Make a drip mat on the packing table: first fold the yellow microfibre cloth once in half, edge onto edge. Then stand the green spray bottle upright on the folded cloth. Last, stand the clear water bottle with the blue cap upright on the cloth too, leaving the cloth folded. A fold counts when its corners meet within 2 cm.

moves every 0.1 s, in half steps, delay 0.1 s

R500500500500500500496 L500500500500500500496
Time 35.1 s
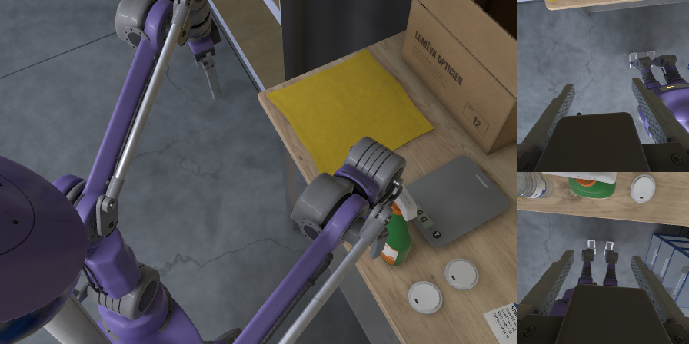C560 R527728344500600500542500409080e459679268 L455707424500600500542500409080e414676337

R495508516 L506514511
R488520542501500497489 L515534527501500497489
R481530567503498495500 L526554544503498495500
R476536583503498495493 L532568555503498495493
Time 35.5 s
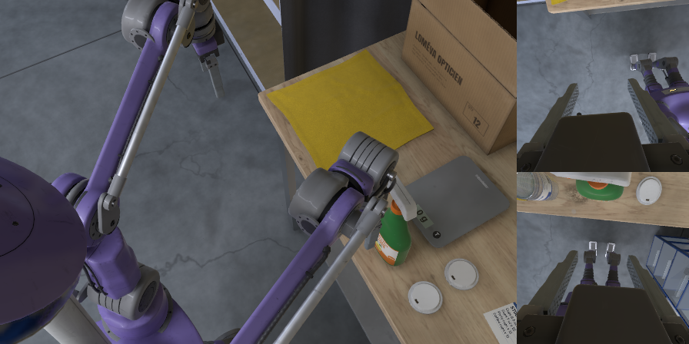C560 R526730349501600500542500409069e460679270 L456711427501600500542500409069e414676338

R474540590503498495500 L533574559503498495500
R474542592503498495494 L534576561502498493493
R473542593505498494500 L534576561504498492500
R473542593505498494493 L534576563505498494493
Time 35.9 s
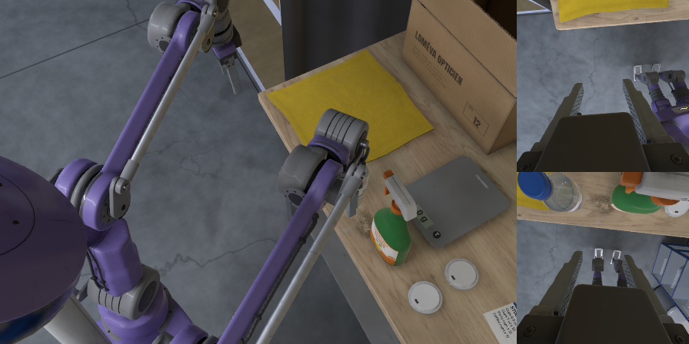C560 R520739370505600502543500410056e463682279 L465729441506600502543500410055e417678345

R473542593503498495500 L536574560503498495500
R473542593503498495494 L536576560502498493494
R476544591504498492500 L534576561504498492500
R478546591504498492494 L534576561505498494494
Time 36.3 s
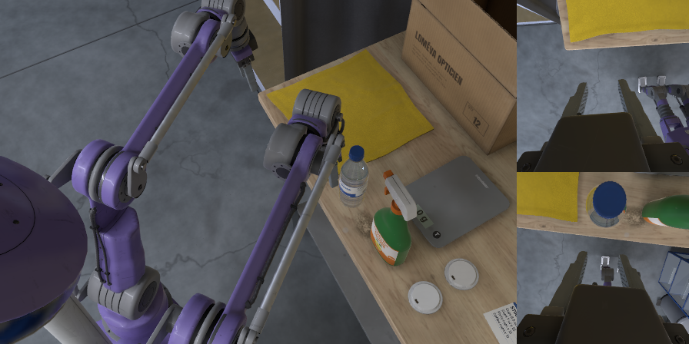C560 R514748388509600504544500410043e465688291 L472744453509599504545500410042e422680356

R485554585505498494500 L535576558505500494500
R494564580503500497497 L536576560504500492497
R508572567503500497500 L533576559503498495500
R522578550503498497500 L530576556
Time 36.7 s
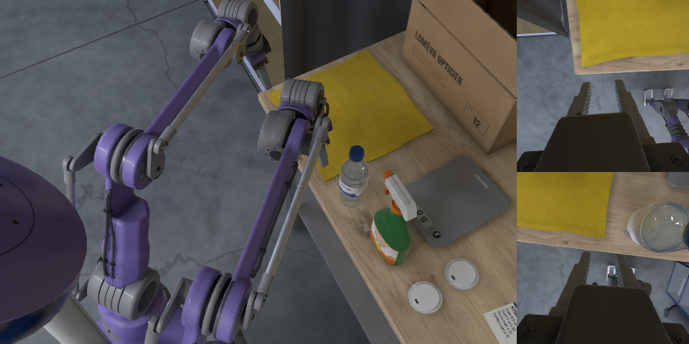C560 R511762409514599507545500411034e466698305 L480763468514599507545500411033e427686368

R529572533 L526568544
R527558521501500497500 L521554533501500497500
R518536511 L513532521
R507514502500500500497 L502512508
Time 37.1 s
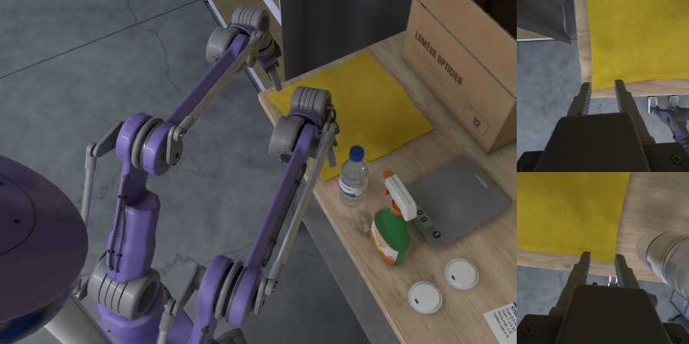C560 R517776416516598508546500411034e469706313 L485776477516598508546500411033e432694379

R499502498500500500497
hold
R500500500
hold
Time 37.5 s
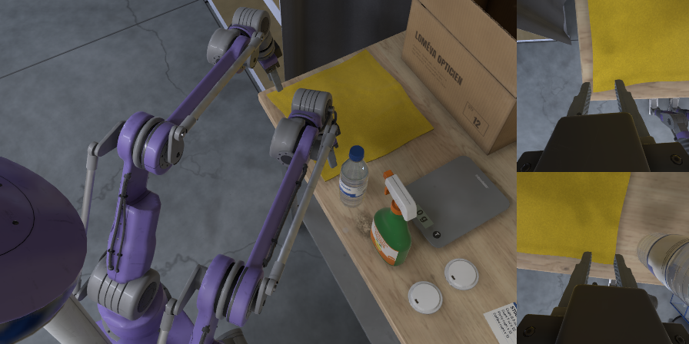C560 R517777416516598508546500411031e470707314 L485777477516598508546500411033e432695380

hold
R500504500 L500504500
R502524499 L503524501
R502546499 L504546501
R503548501 L504548501
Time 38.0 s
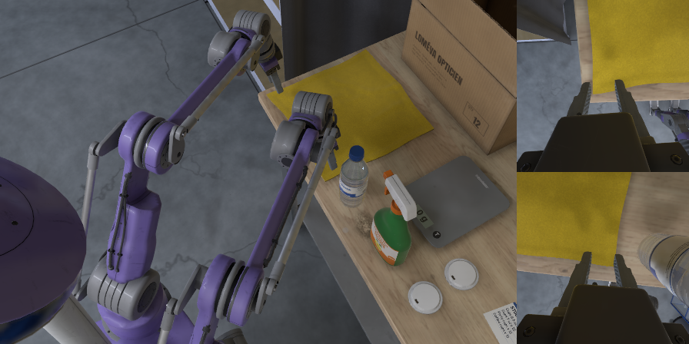C560 R517781415516598508546500411031e470708314 L486781477516598508546500411033e433695380

R503540501 L503540501
R502534499 L502534499
R500530500 L499530498
R500518500 L500518500
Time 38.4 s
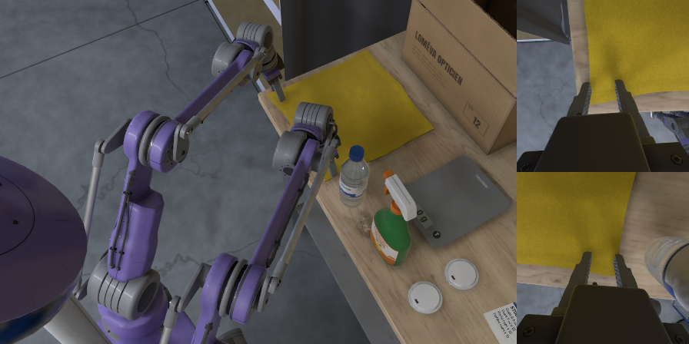C560 R518789416516598508546500411031e471709315 L486789477516598508546500411033e434697382

L500506500500500500497
hold
hold
hold
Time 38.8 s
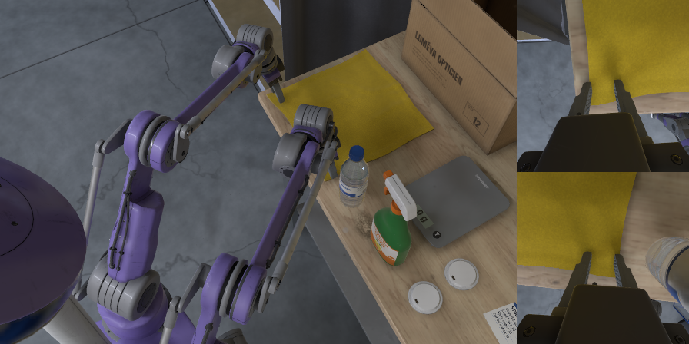C560 R518790415516598508546500411031e471709315 L486790477516598508546500411030e434697383

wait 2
R497504505500500500490 L502506499499502503490
R496504508500500500490 L503504495499502503490
R495504510498500501490 L505504494500500500493
R495504510498500501490 L506504494500500500490
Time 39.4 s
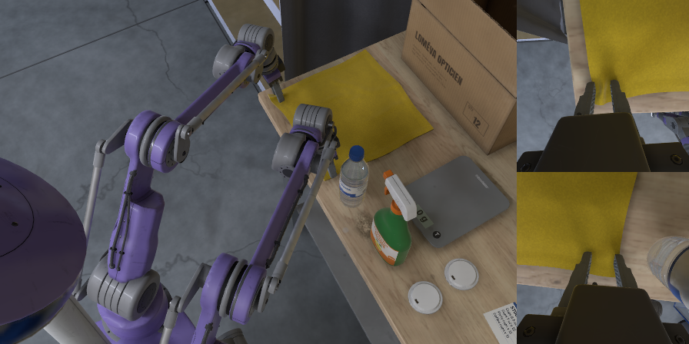C560 R518790416516598508546500411031e471710316 L486790477515599508545500411021e434698383

R497504509500500500490 L506504494500500500500
R497504509500500500490 L506504492500500500495
R497504509500500500492 L504504492500500500495
R498504507500500500494 L505504494
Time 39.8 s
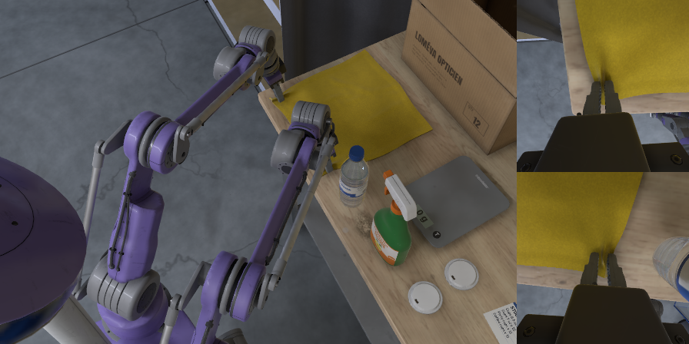C560 R516790418516598508546500411011e471711317 L487790475515599508546500411005e435697381

hold
hold
hold
R494474500 L495474497
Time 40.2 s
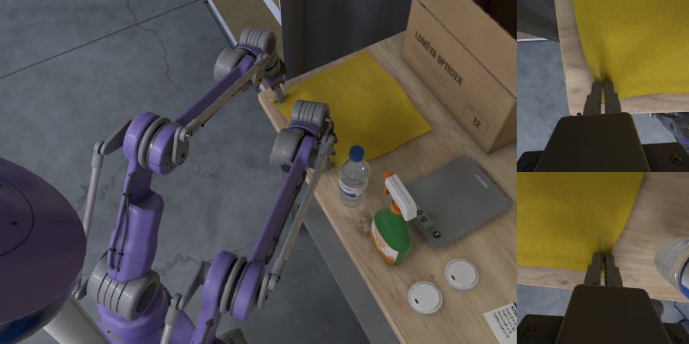C560 R516790418516598508546500411005e470712317 L488790474515599508546500411005e435696381

R486442496500500500490 L490442495
R481416491 L482416491
R477402488 L477402486
R474396485 L473396488
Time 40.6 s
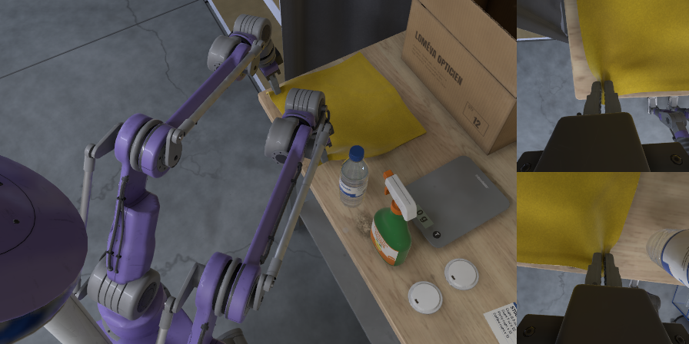C560 R513776417516598508546500411004e469708315 L485776473515599508546500411005e432693377

R471398482502500499500 L471398488
R469400481506500498500 L466402486501500497500
R466402479509500495500 L463402482
R464402478511500494500 L459402482
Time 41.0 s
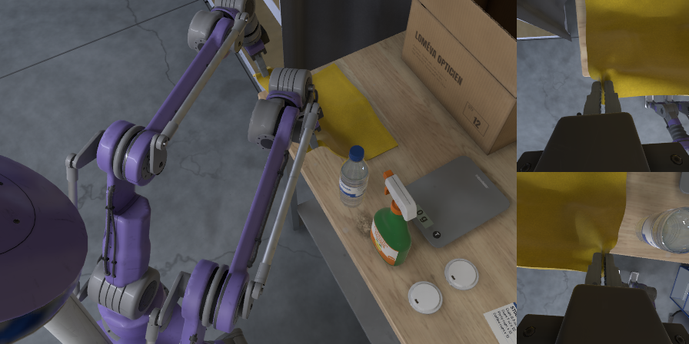C560 R507754413517598511546502411004e465701309 L478754470516598508546500411005e427687370

R461402477509500495500 L459404484
R461404477509500495500 L459406484501500497500
R461406477509500495500 L459406484
R463408476510500497500 L459408484501500497500
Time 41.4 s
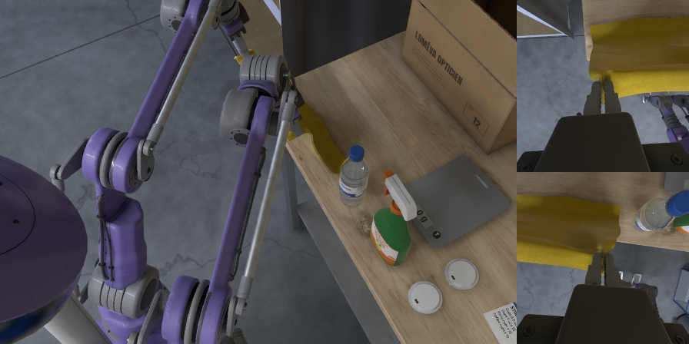C560 R498732408520596518546506411004e460692300 L469732466517598509546500411005e423683364

R466418479508500498500 L464418484
R476446484503502497500 L474446489501500497500
R487480492499500498500 L484480495
R500524500492500500500 L499524503501500497500
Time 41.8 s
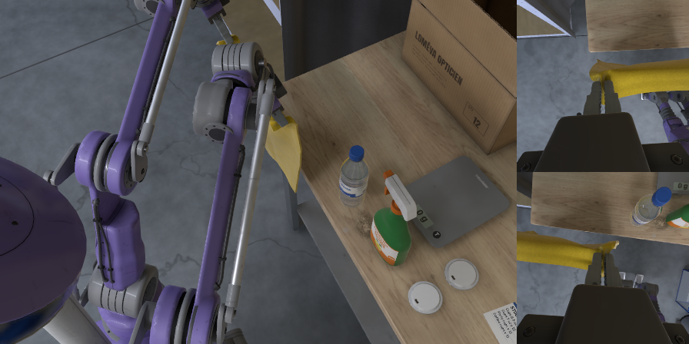C560 R492717404523595521546509411004e457689296 L462717463519598509546500411005e421682363

R515558508485500500500 L514558510503500497500
R538564520489502497500 L536564520505500494500
R557552528498502494500 L556550531504500492500
R577534539511500488500 L577534539506500492500
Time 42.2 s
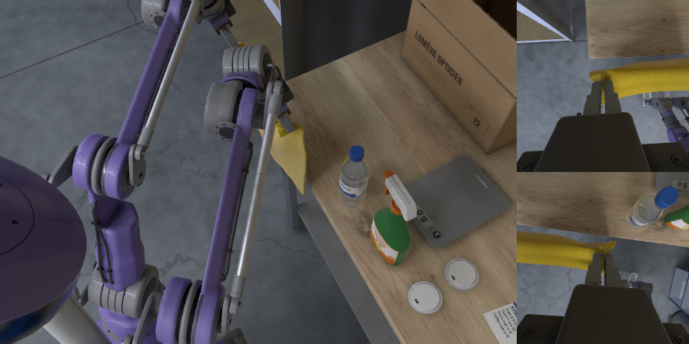C560 R495727406523596515545503411004e458691300 L465727465522597511546500411005e420682360

R592520545518500484500 L590522547508500491500
R599516548522500483500 L595516550508500491500
R600516550522500483500 L598516551508500491500
R597518549524500482500 L598520551510500491500
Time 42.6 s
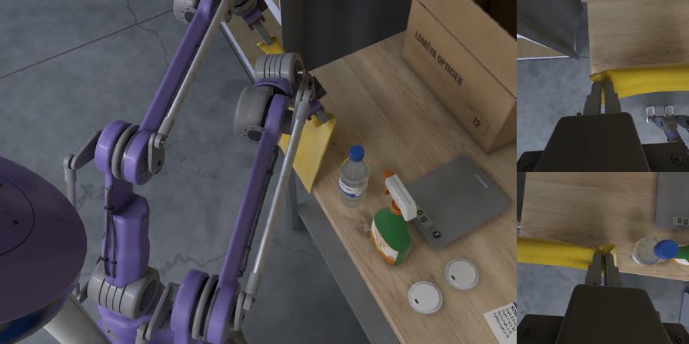C560 R517733417534590527546509412004e463695304 L487733475528595516545501411005e426687370

R595524548524500482500 L593526550510500491500
R587542542517502486500 L585544544508500491500
R577560539510502493500 L575562539506500494500
R568576535506500494500 L565578534505500496500
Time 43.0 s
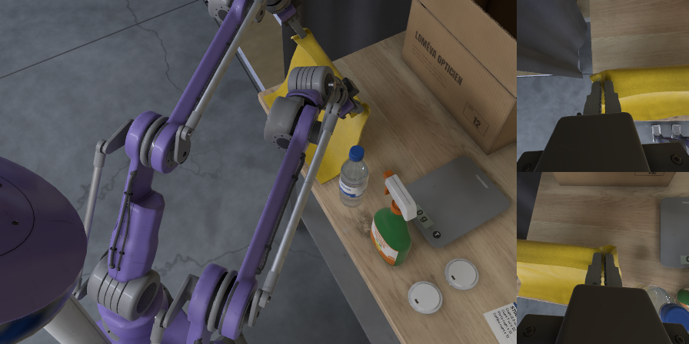C560 R536741427543582538546516413004e468700307 L506741485534592521545503411005e435697382

R560584529 L556584531505500496500
R552584526503500497500 L550584526
R543578522503500497500 L541578523503500497500
R522566510498500501500 L520566510499500503500
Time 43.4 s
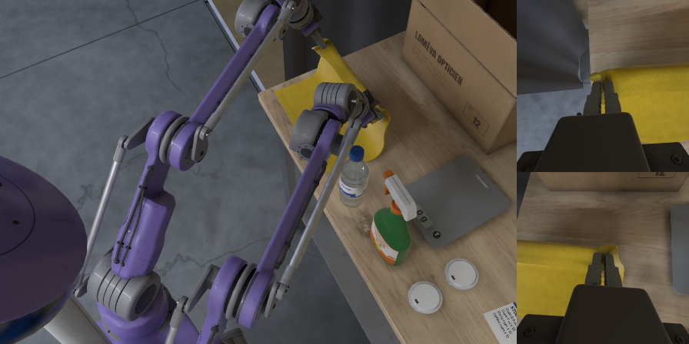C560 R548759433545579541547517413004e474710314 L519759492536590523545505411005e441706388

R495552497492500507500 L493552498493500511500
R470542484485500513500 L465542484489498518500
R453538477480500517500 L448536474487498525500
R445534471476500518500 L440534469483500526500
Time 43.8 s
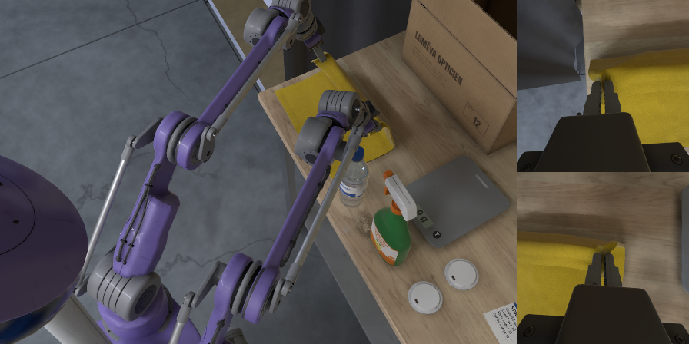C560 R546770432540585534546514412004e476714317 L516771490527594518546504411005e444711391

R442534470477500520500 L438534469481500527500
R442534470477500520500 L436534470483500526500
R443534472476498518500 L436532470483500526500
R450528474480498515500 L443526472484498524500
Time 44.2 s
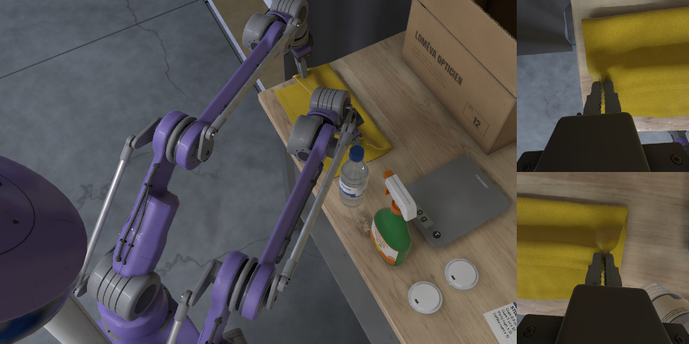C560 R533778426527594519545505411004e474715318 L502778484509599506545501411005e443711391

R462522478485500513500 L455522478488498521500
R479512488490500507500 L475512487
hold
hold
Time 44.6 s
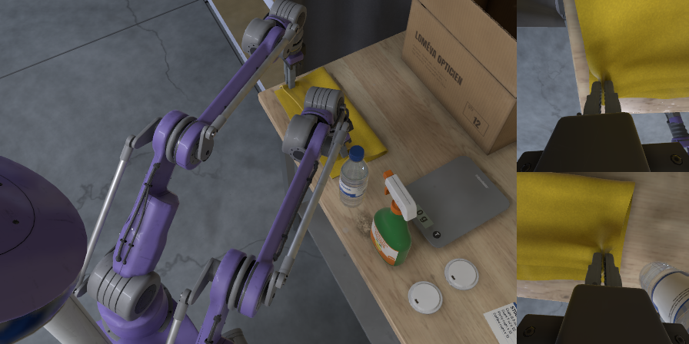C560 R526781422520597510546500411004e473717320 L495782480497600499546500411005e443711391

hold
hold
R497506497501502502500 L499506498502502493500
R491512492499502504500 L497510497506502486500
R489514491497500503500 L494510495509500482500
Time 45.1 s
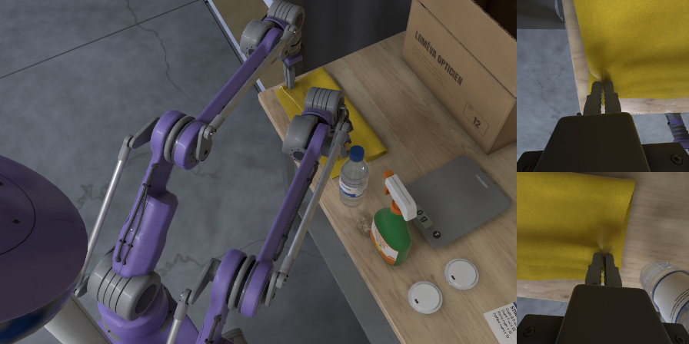C560 R526782422519598510545500411004e473717320 L495783480499600499545500411005e442710391

R487512492497500503500 L496512495511500482500
R487514492497502505500 L497514497510502484500
R489516493 L495514497507502487500
R489520493 L490518495
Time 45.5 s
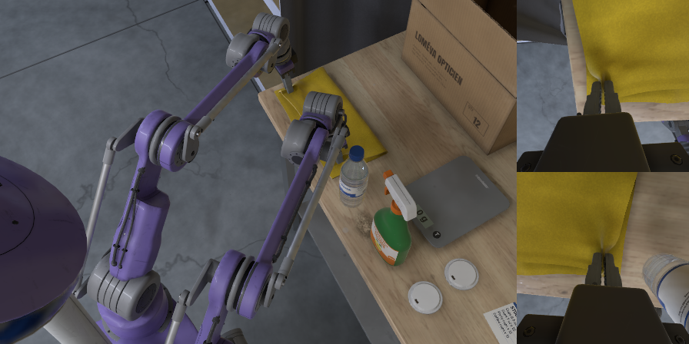C560 R523785420516598509545501411004e473715319 L494785479512599506545500411005e438701385

R487522492498500501515 L488522495501500497512
R493516492498500501512 L491514499
R500506494498500501528 L495506504500500500528
R504502492 L495502510
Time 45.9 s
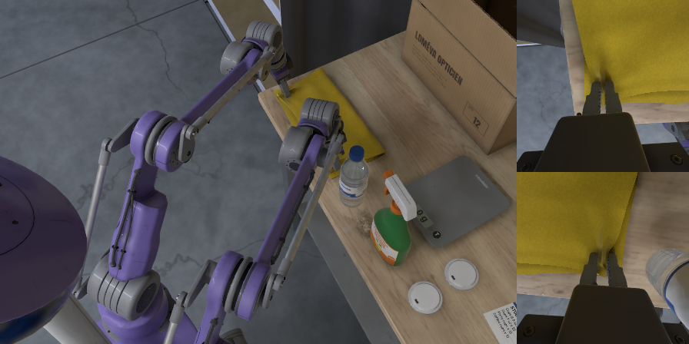C560 R521789418516598508544500410016e472714318 L492789478516598508544500410013e436700384

R505500490 L495502512
R504500492
R501496497 L498496501500500500497
R497474499 L496474499
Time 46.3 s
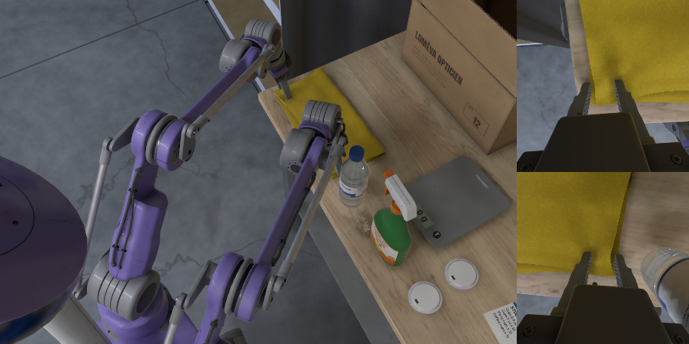C560 R522789417515598508544500410032e473712317 L491789479516598508544500410033e436700385

R492450496 L493450498
R490444495 L492444494
R492450496 L492450494
R496470499 L497470497
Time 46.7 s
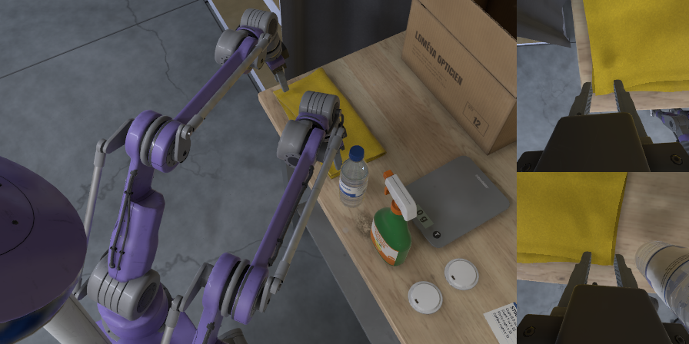C560 R521779416516598508544500410032e472710315 L489779479516598508544500410030e435698383

L500492500
L501500502500500500503
hold
L500500500
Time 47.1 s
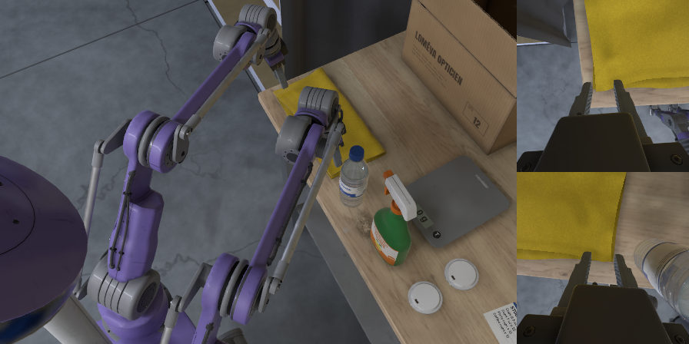C560 R520777416516598508544500410032e471709315 L489777479516598508544500410033e434697382

hold
hold
R481492481505496494500 L508490472504500492504
R458484461510494486503 L518480444508500485511
R442474443515492481500 L522468418510500480500
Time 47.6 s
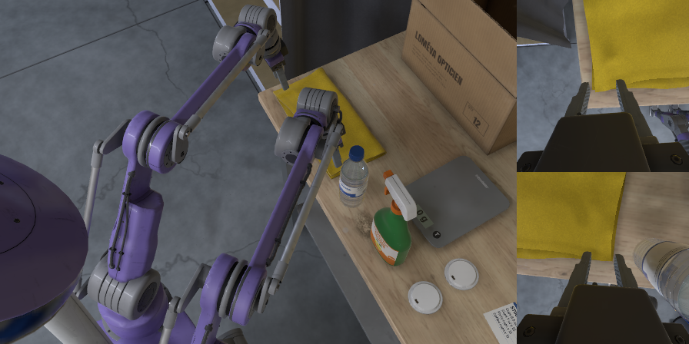C560 R519776415517598509546500411032e470706312 L490776477518598509544500410037e433695379

R439468431516490478505 L527466407511500476506
R453462425516488478500 L529468405511500476500
R472458419516488478500 L528470401511500476507
R494452414516488476500 L527472399513500475500
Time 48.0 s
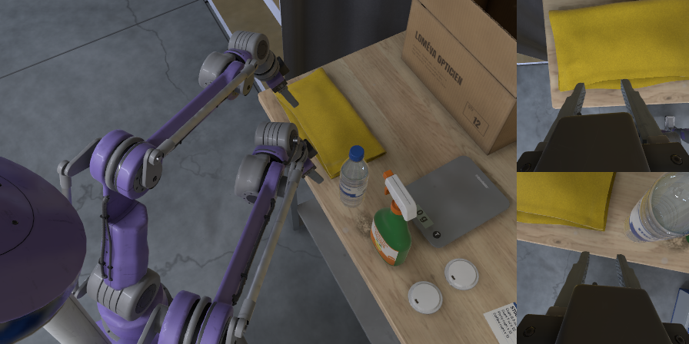C560 R507769400531592522552503415037e460686290 L496769458534593517544500410050e426683360

R508448413517488474504 L525474400512500473507
R524448415517488476500 L523476400512500473500
R532448416517488476500 L523476400512500473506
R542446420517488476500 L525476400514502470500
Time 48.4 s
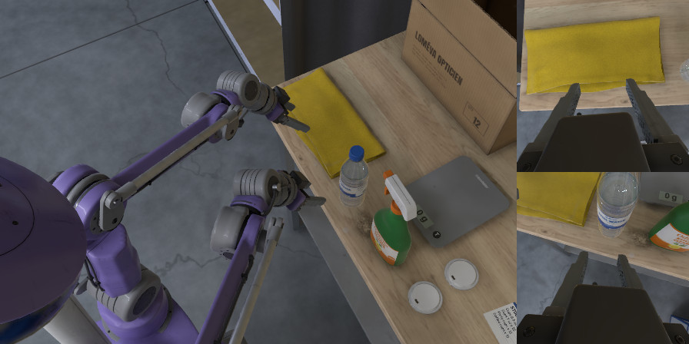C560 R508758381545581538561504421041e452677263 L501763435551582526545500411064e414677339

R547446424517488476503 L527476399514502472505
R558446431514490479500 L529476399510500478500
R567448439512494484500 L532476402507500483503
R579452452508496487500 L535474405506500486500
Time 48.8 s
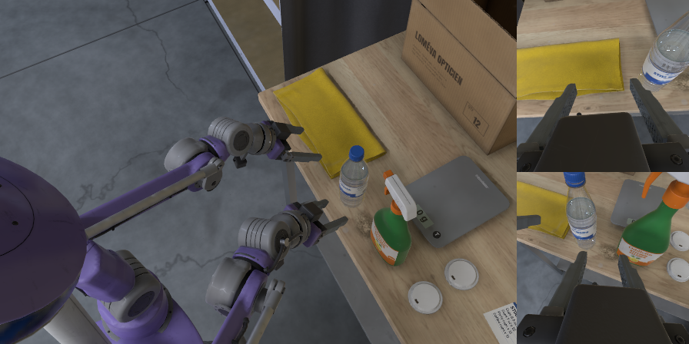C560 R517748366553569550567502426044e443677242 L506759416565569533545501410075e399677324

R583456463507496487500 L536474409506502486500
R573464473507496489500 L533480425505502488500
R555474481506498492500 L525484446504500492500
R531486490 L514490470501500496500
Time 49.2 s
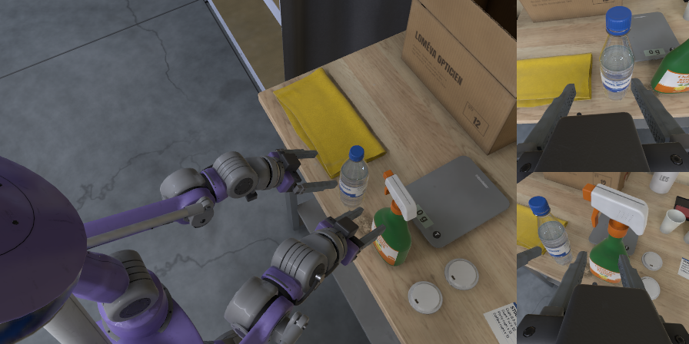C560 R535737356557559557571500430044e436677241 L514753394572559536545500410078e386678323

L505498490
hold
L500500500
R503502501 L503502501
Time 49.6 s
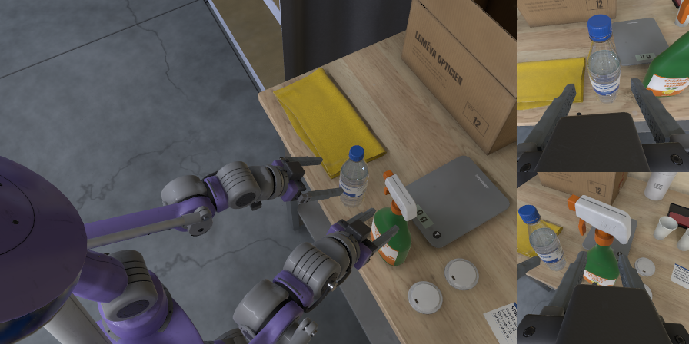C560 R539735354558557558571500430044e436677242 L516752390573557536545500410078e384679324

R512514513 L522516510
R524526524 L541532518
R530532530 L551538524
R530530528 L551538522
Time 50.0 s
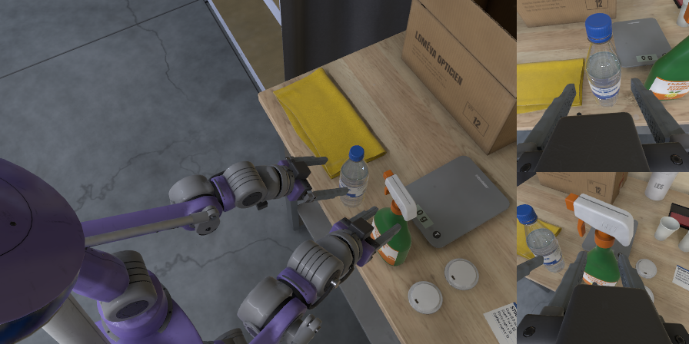C560 R542738357558557558571500430044e439676246 L520755392573557536545500410078e391677328

R525528528500498500500 L545536522
R525526526 L540534521
R525526526 L540530519
R522522522 L535526516
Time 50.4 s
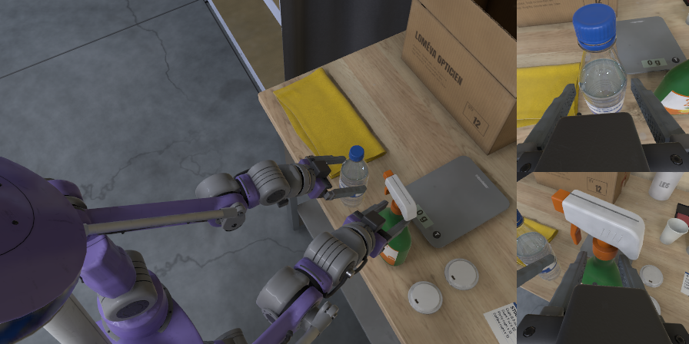C560 R548744363557557559572500430044e446676254 L531763397573557536545500410078e406676335

R512512513 L520516510
hold
hold
R499500498500500500460 L499500498500500500460
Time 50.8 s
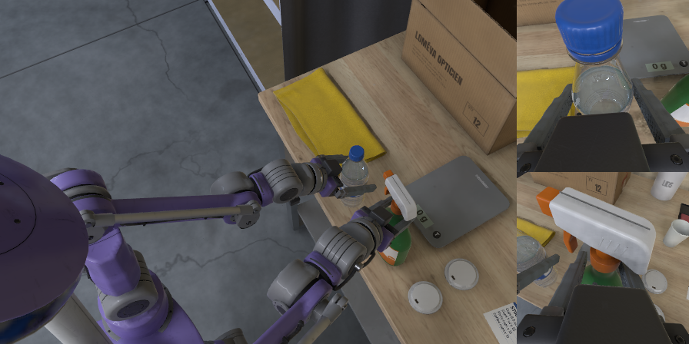C560 R551747367557557559572500430044e450676258 L536767399573557536545500410078e413676339

R502500499500500500460 L502500499500500500460
R501500502500500500460 L501500502500500500460
R500500500500500500466 L500500500500500500460
L500500500502500499490
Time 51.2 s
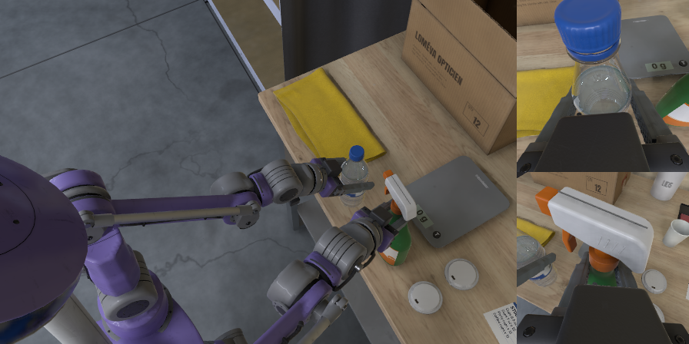C560 R551747366557557559572500430031e450676258 L536767399573557536544500410062e413676339

L500500500500500500490
R498498501 L501498502500500500490
R498482501 L498482501
R498464501 L498464501
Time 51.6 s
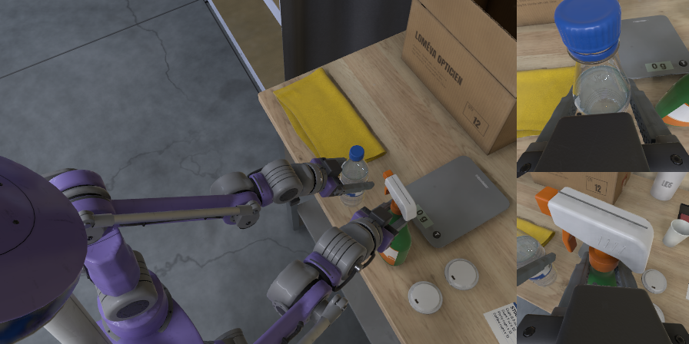C560 R551747366557557559571500430031e450676257 L536767399573558536544500410061e413676339

R497454499 L497456499
R497456497 L497460499
R499472498 L499476498
hold
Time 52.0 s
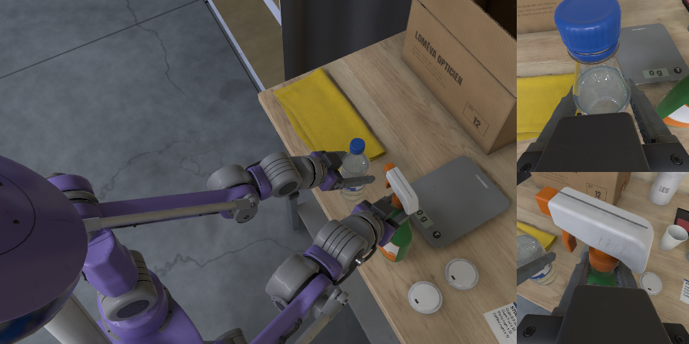C560 R551739366557558558572500430031e448676255 L536759399573557536544500410061e408676336

hold
hold
L497496499
R497496499
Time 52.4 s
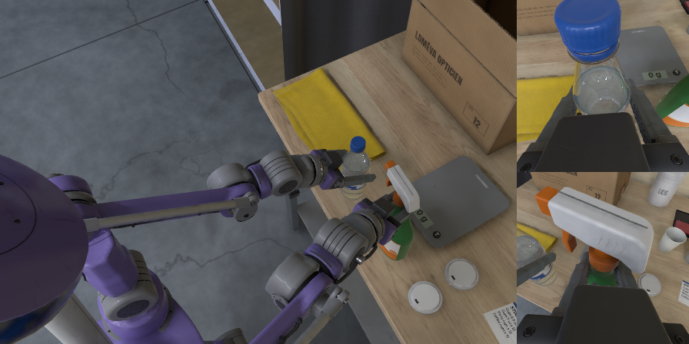C560 R551739366557557558572500430031e448676255 L536758399573557536544500410061e408676336

R497496499
hold
hold
R488494527500498500500 L489498526500496500500
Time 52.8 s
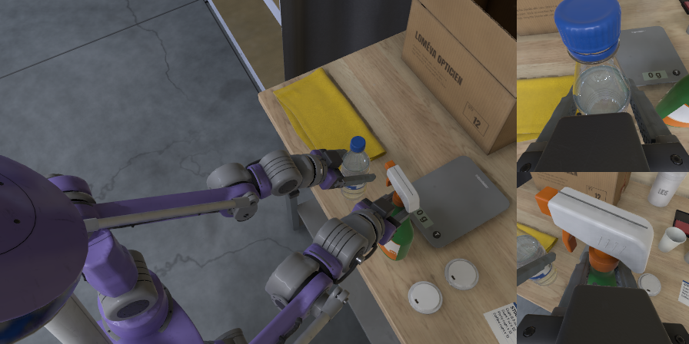C560 R551739366557557558572500430031e448676255 L536758399573557536544500410061e408676336

R478492557500494500500 L482496556500490500500
R474490584502490499500 L477494581500486500500
R471490595502486499500 L473494593500484500500
R469490600500486500500 L472494597500484500500
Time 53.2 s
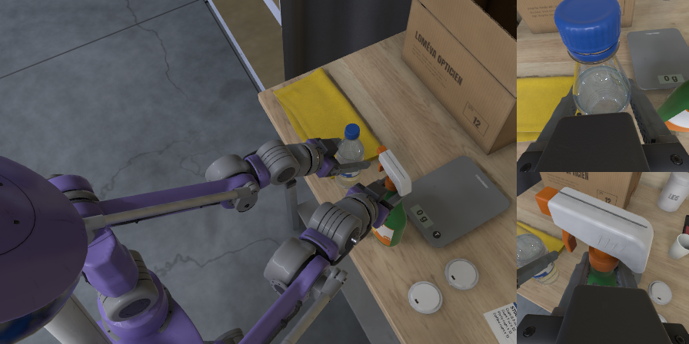C560 R548738377555557561574500433031e452677260 L533757410571557541550500413061e410676337

R466492599500486500500 L470494598500484500500
R466492599500486500500 L468494598500482500500
R466494599500486500500 L470496598500482500500
R468496598500486500500 L470496598502484499500
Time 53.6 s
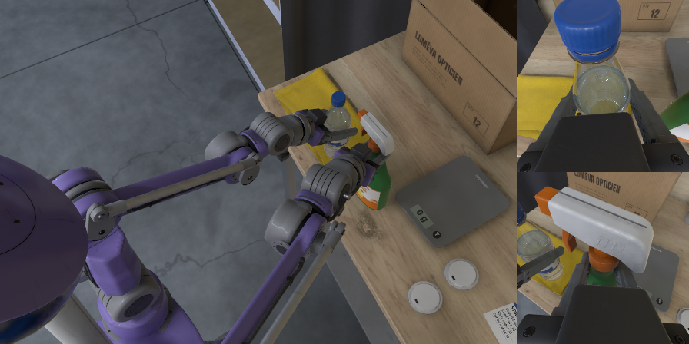C560 R541737400548558566581500441031e458679271 L527757432565558549560499420061e415677340

R468498598502486499500 L470498598502484499500
R468498598502486499500 L469500596500482500500
R467500596500488500500 L469502596500482500500
R472502584500488500500 L471502593500482500500
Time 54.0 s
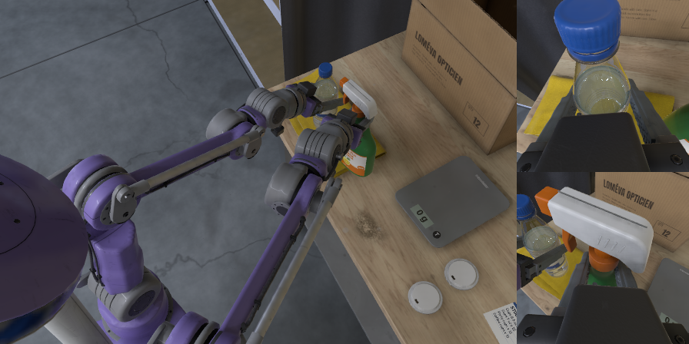C560 R534737422541557571587500450031e463685285 L520757453559557557570500428061e422679347

R476502570502490499500 L471502589500484500500
R484508549502492499500 L477500572500488500500
R488518529 L481498552500490500500
R495528512 L489498526
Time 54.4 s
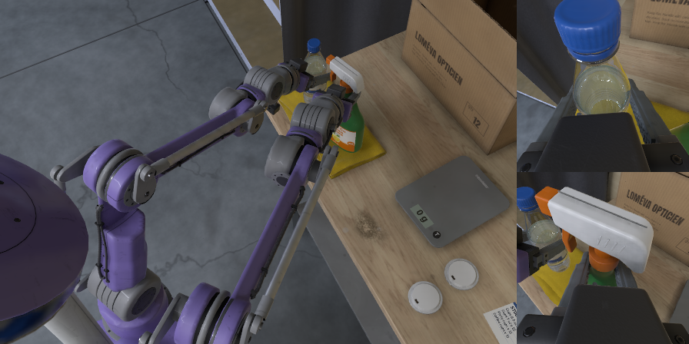C560 R529739439535557574590500457031e466692297 L515758473552558563577499437061e427682356

R496530501
R499518496
L499496496
hold
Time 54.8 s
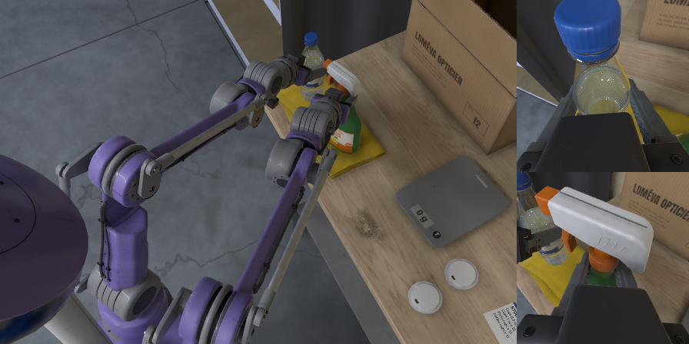C560 R529745441535557574590500457031e467693299 L513758477550558564579500439061e428683358

hold
hold
hold
hold
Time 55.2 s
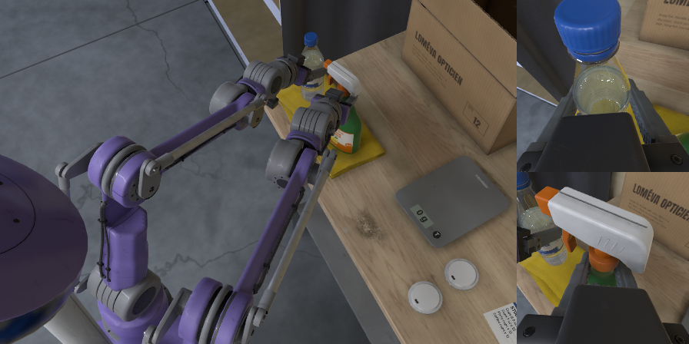C560 R529745441535557574590500457031e467693299 L513758476550558564579499439061e428683358

L501496496
hold
hold
hold
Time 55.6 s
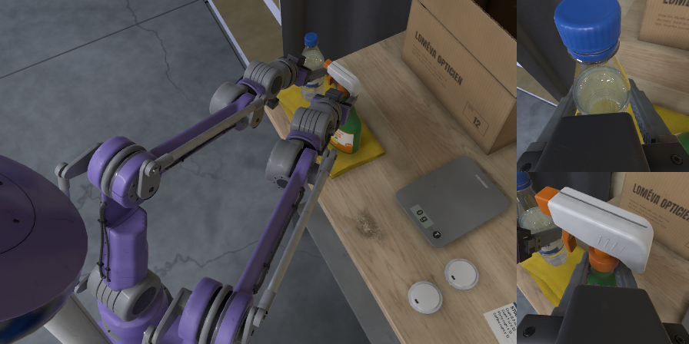C560 R529745441535557574590500457031e467693299 L513758476550558564579499439061e427682358

R499502498498500501514
hold
hold
hold
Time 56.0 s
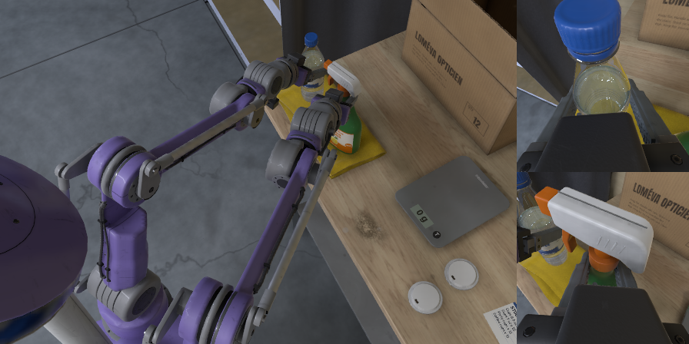C560 R529745441535557574590500457032e467693299 L513758476550558564579499439061e427682358

hold
hold
R494492489 L500500500
R487478473 L499506498
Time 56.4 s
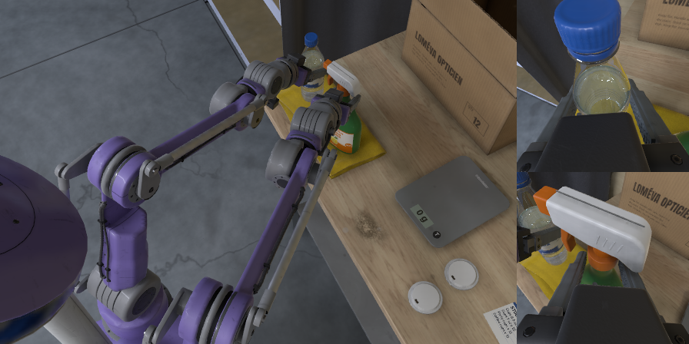C560 R529746440535557574590500457045e467693299 L513758476550558564579499439061e427682358

R480466456 L497510499
R476460449 L497510499
R474456443 L499510498
R470450438 L499512498
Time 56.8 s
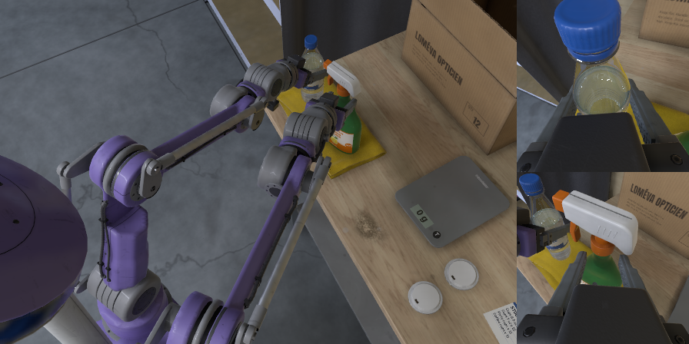C560 R525739432535557574590500457045e464687291 L513760476550557564579499439061e428683359

R468448432 L499512498
R468448431 L499510498
R471454440 L500510500
R477462453 L500512500
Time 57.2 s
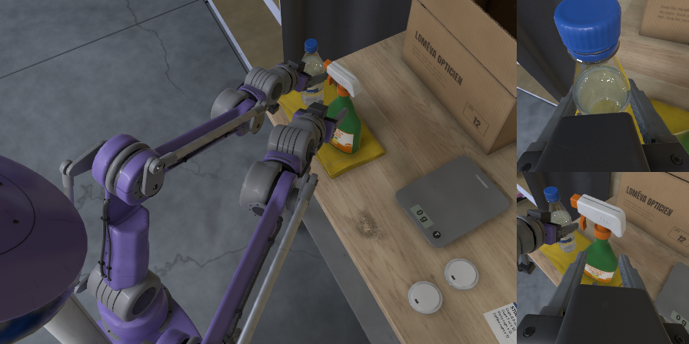C560 R518728418535557574590500457045e458680275 L513763476550557564579499439061e429683360

R487476471 L500508500
hold
R499498498
L500502500
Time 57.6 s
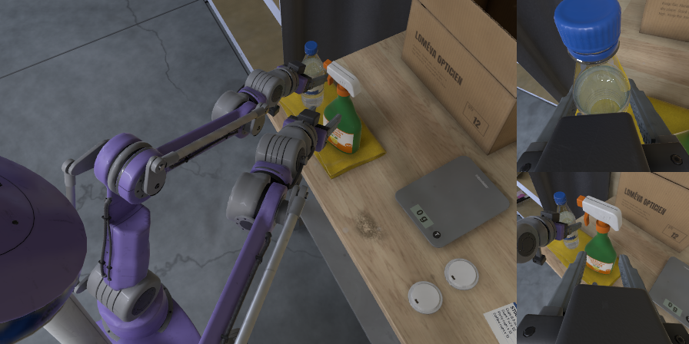C560 R515722411535557574590500457045e455678268 L513765476550557564579499439061e429684360

hold
hold
hold
R503502501
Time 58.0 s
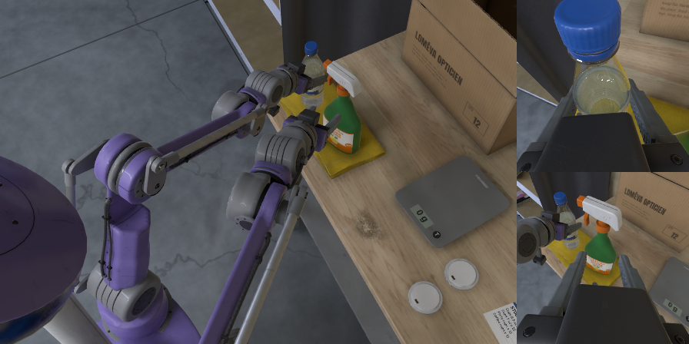C560 R515722411535557574590500457045e455678268 L513765476550557565579500439061e429684360

hold
hold
hold
L500502500500500500519
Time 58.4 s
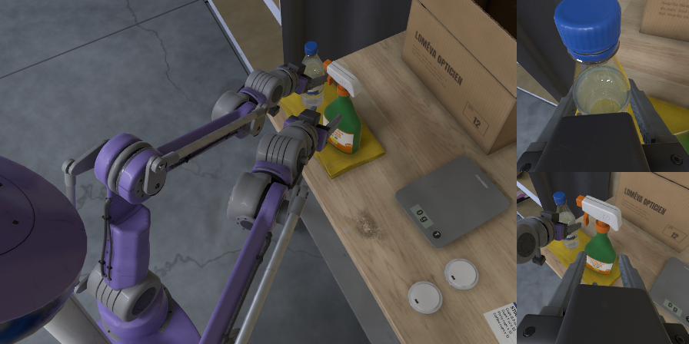C560 R515723411535557574590500457045e455678268 L513765476550557565579500439061e429684360

hold
hold
hold
hold
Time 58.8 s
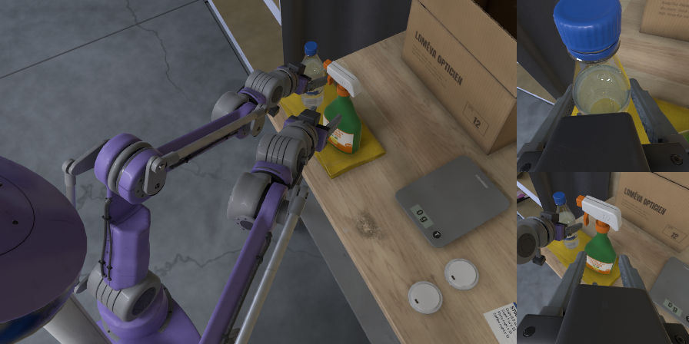C560 R515723411535557574590500457045e455678268 L513765476550557565579500439076e430684360

hold
L493492492
L480478477
L472466463
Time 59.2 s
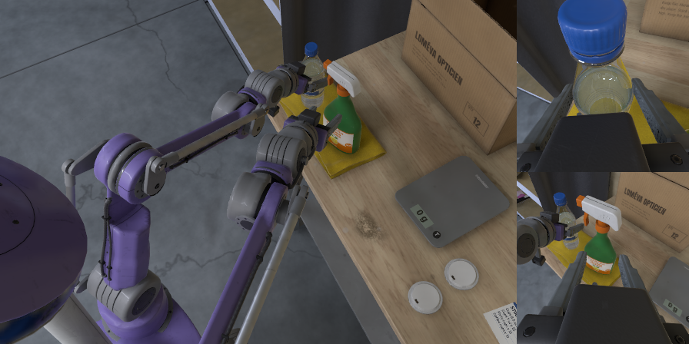C560 R515723411535557574590500457045e455678268 L513765475550557564579500439080e429684360

L467460454
L461456449
L458452446
L457448442
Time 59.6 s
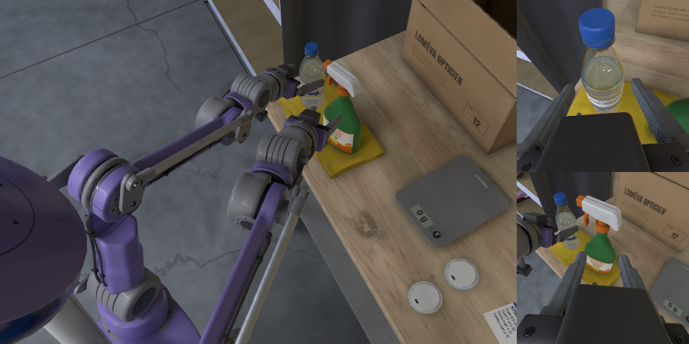C560 R515723411535557574590500457045e455678268 L505756466550557565579500439080e421679348

L454448441
L458454448
L468464460
L481478474
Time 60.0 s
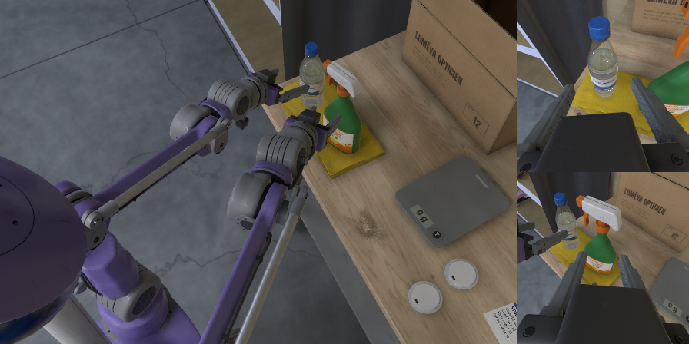C560 R515723411535557574590500457045e455678268 L496745453550557564579500439080e409676332

L493492490
hold
L501500502
hold
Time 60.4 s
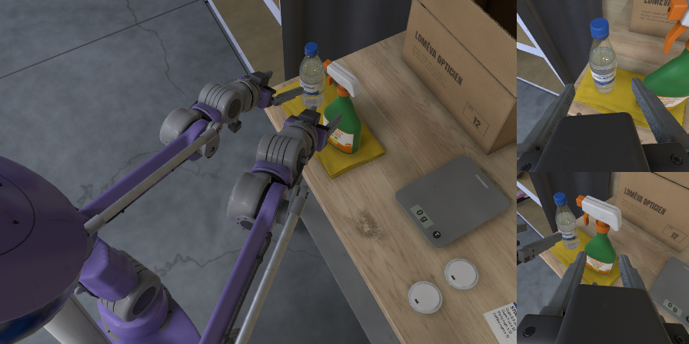C560 R515723411535557574590500457045e455678268 L493742450550557564579500439080e406676328

hold
hold
L501500502
hold
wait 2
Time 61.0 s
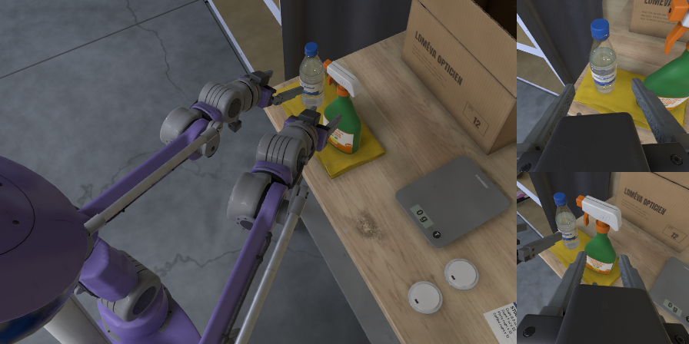C560 R515723411535557574590500457045e455678268 L493742450550557565579500439080e406676328

hold
hold
hold
hold
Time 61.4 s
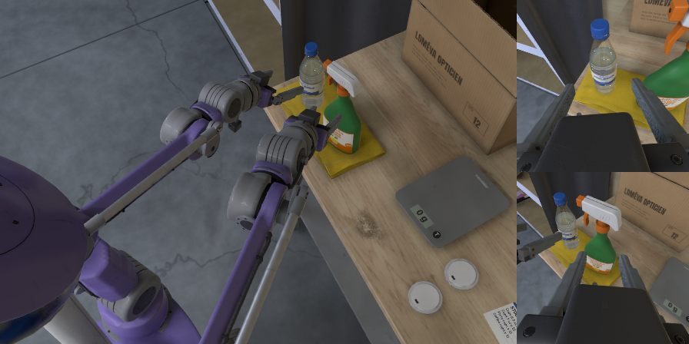C560 R515723411535557574590500457045e455678268 L493742450550557565579500439080e406676328

hold
hold
hold
hold
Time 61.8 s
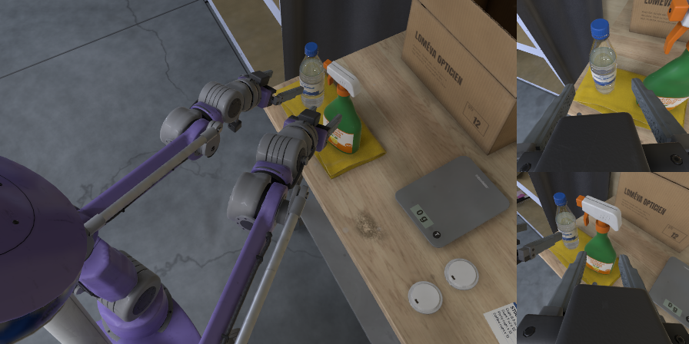C560 R515723411535557574590500457045e455678268 L493742450550557565579500439080e406676328

done
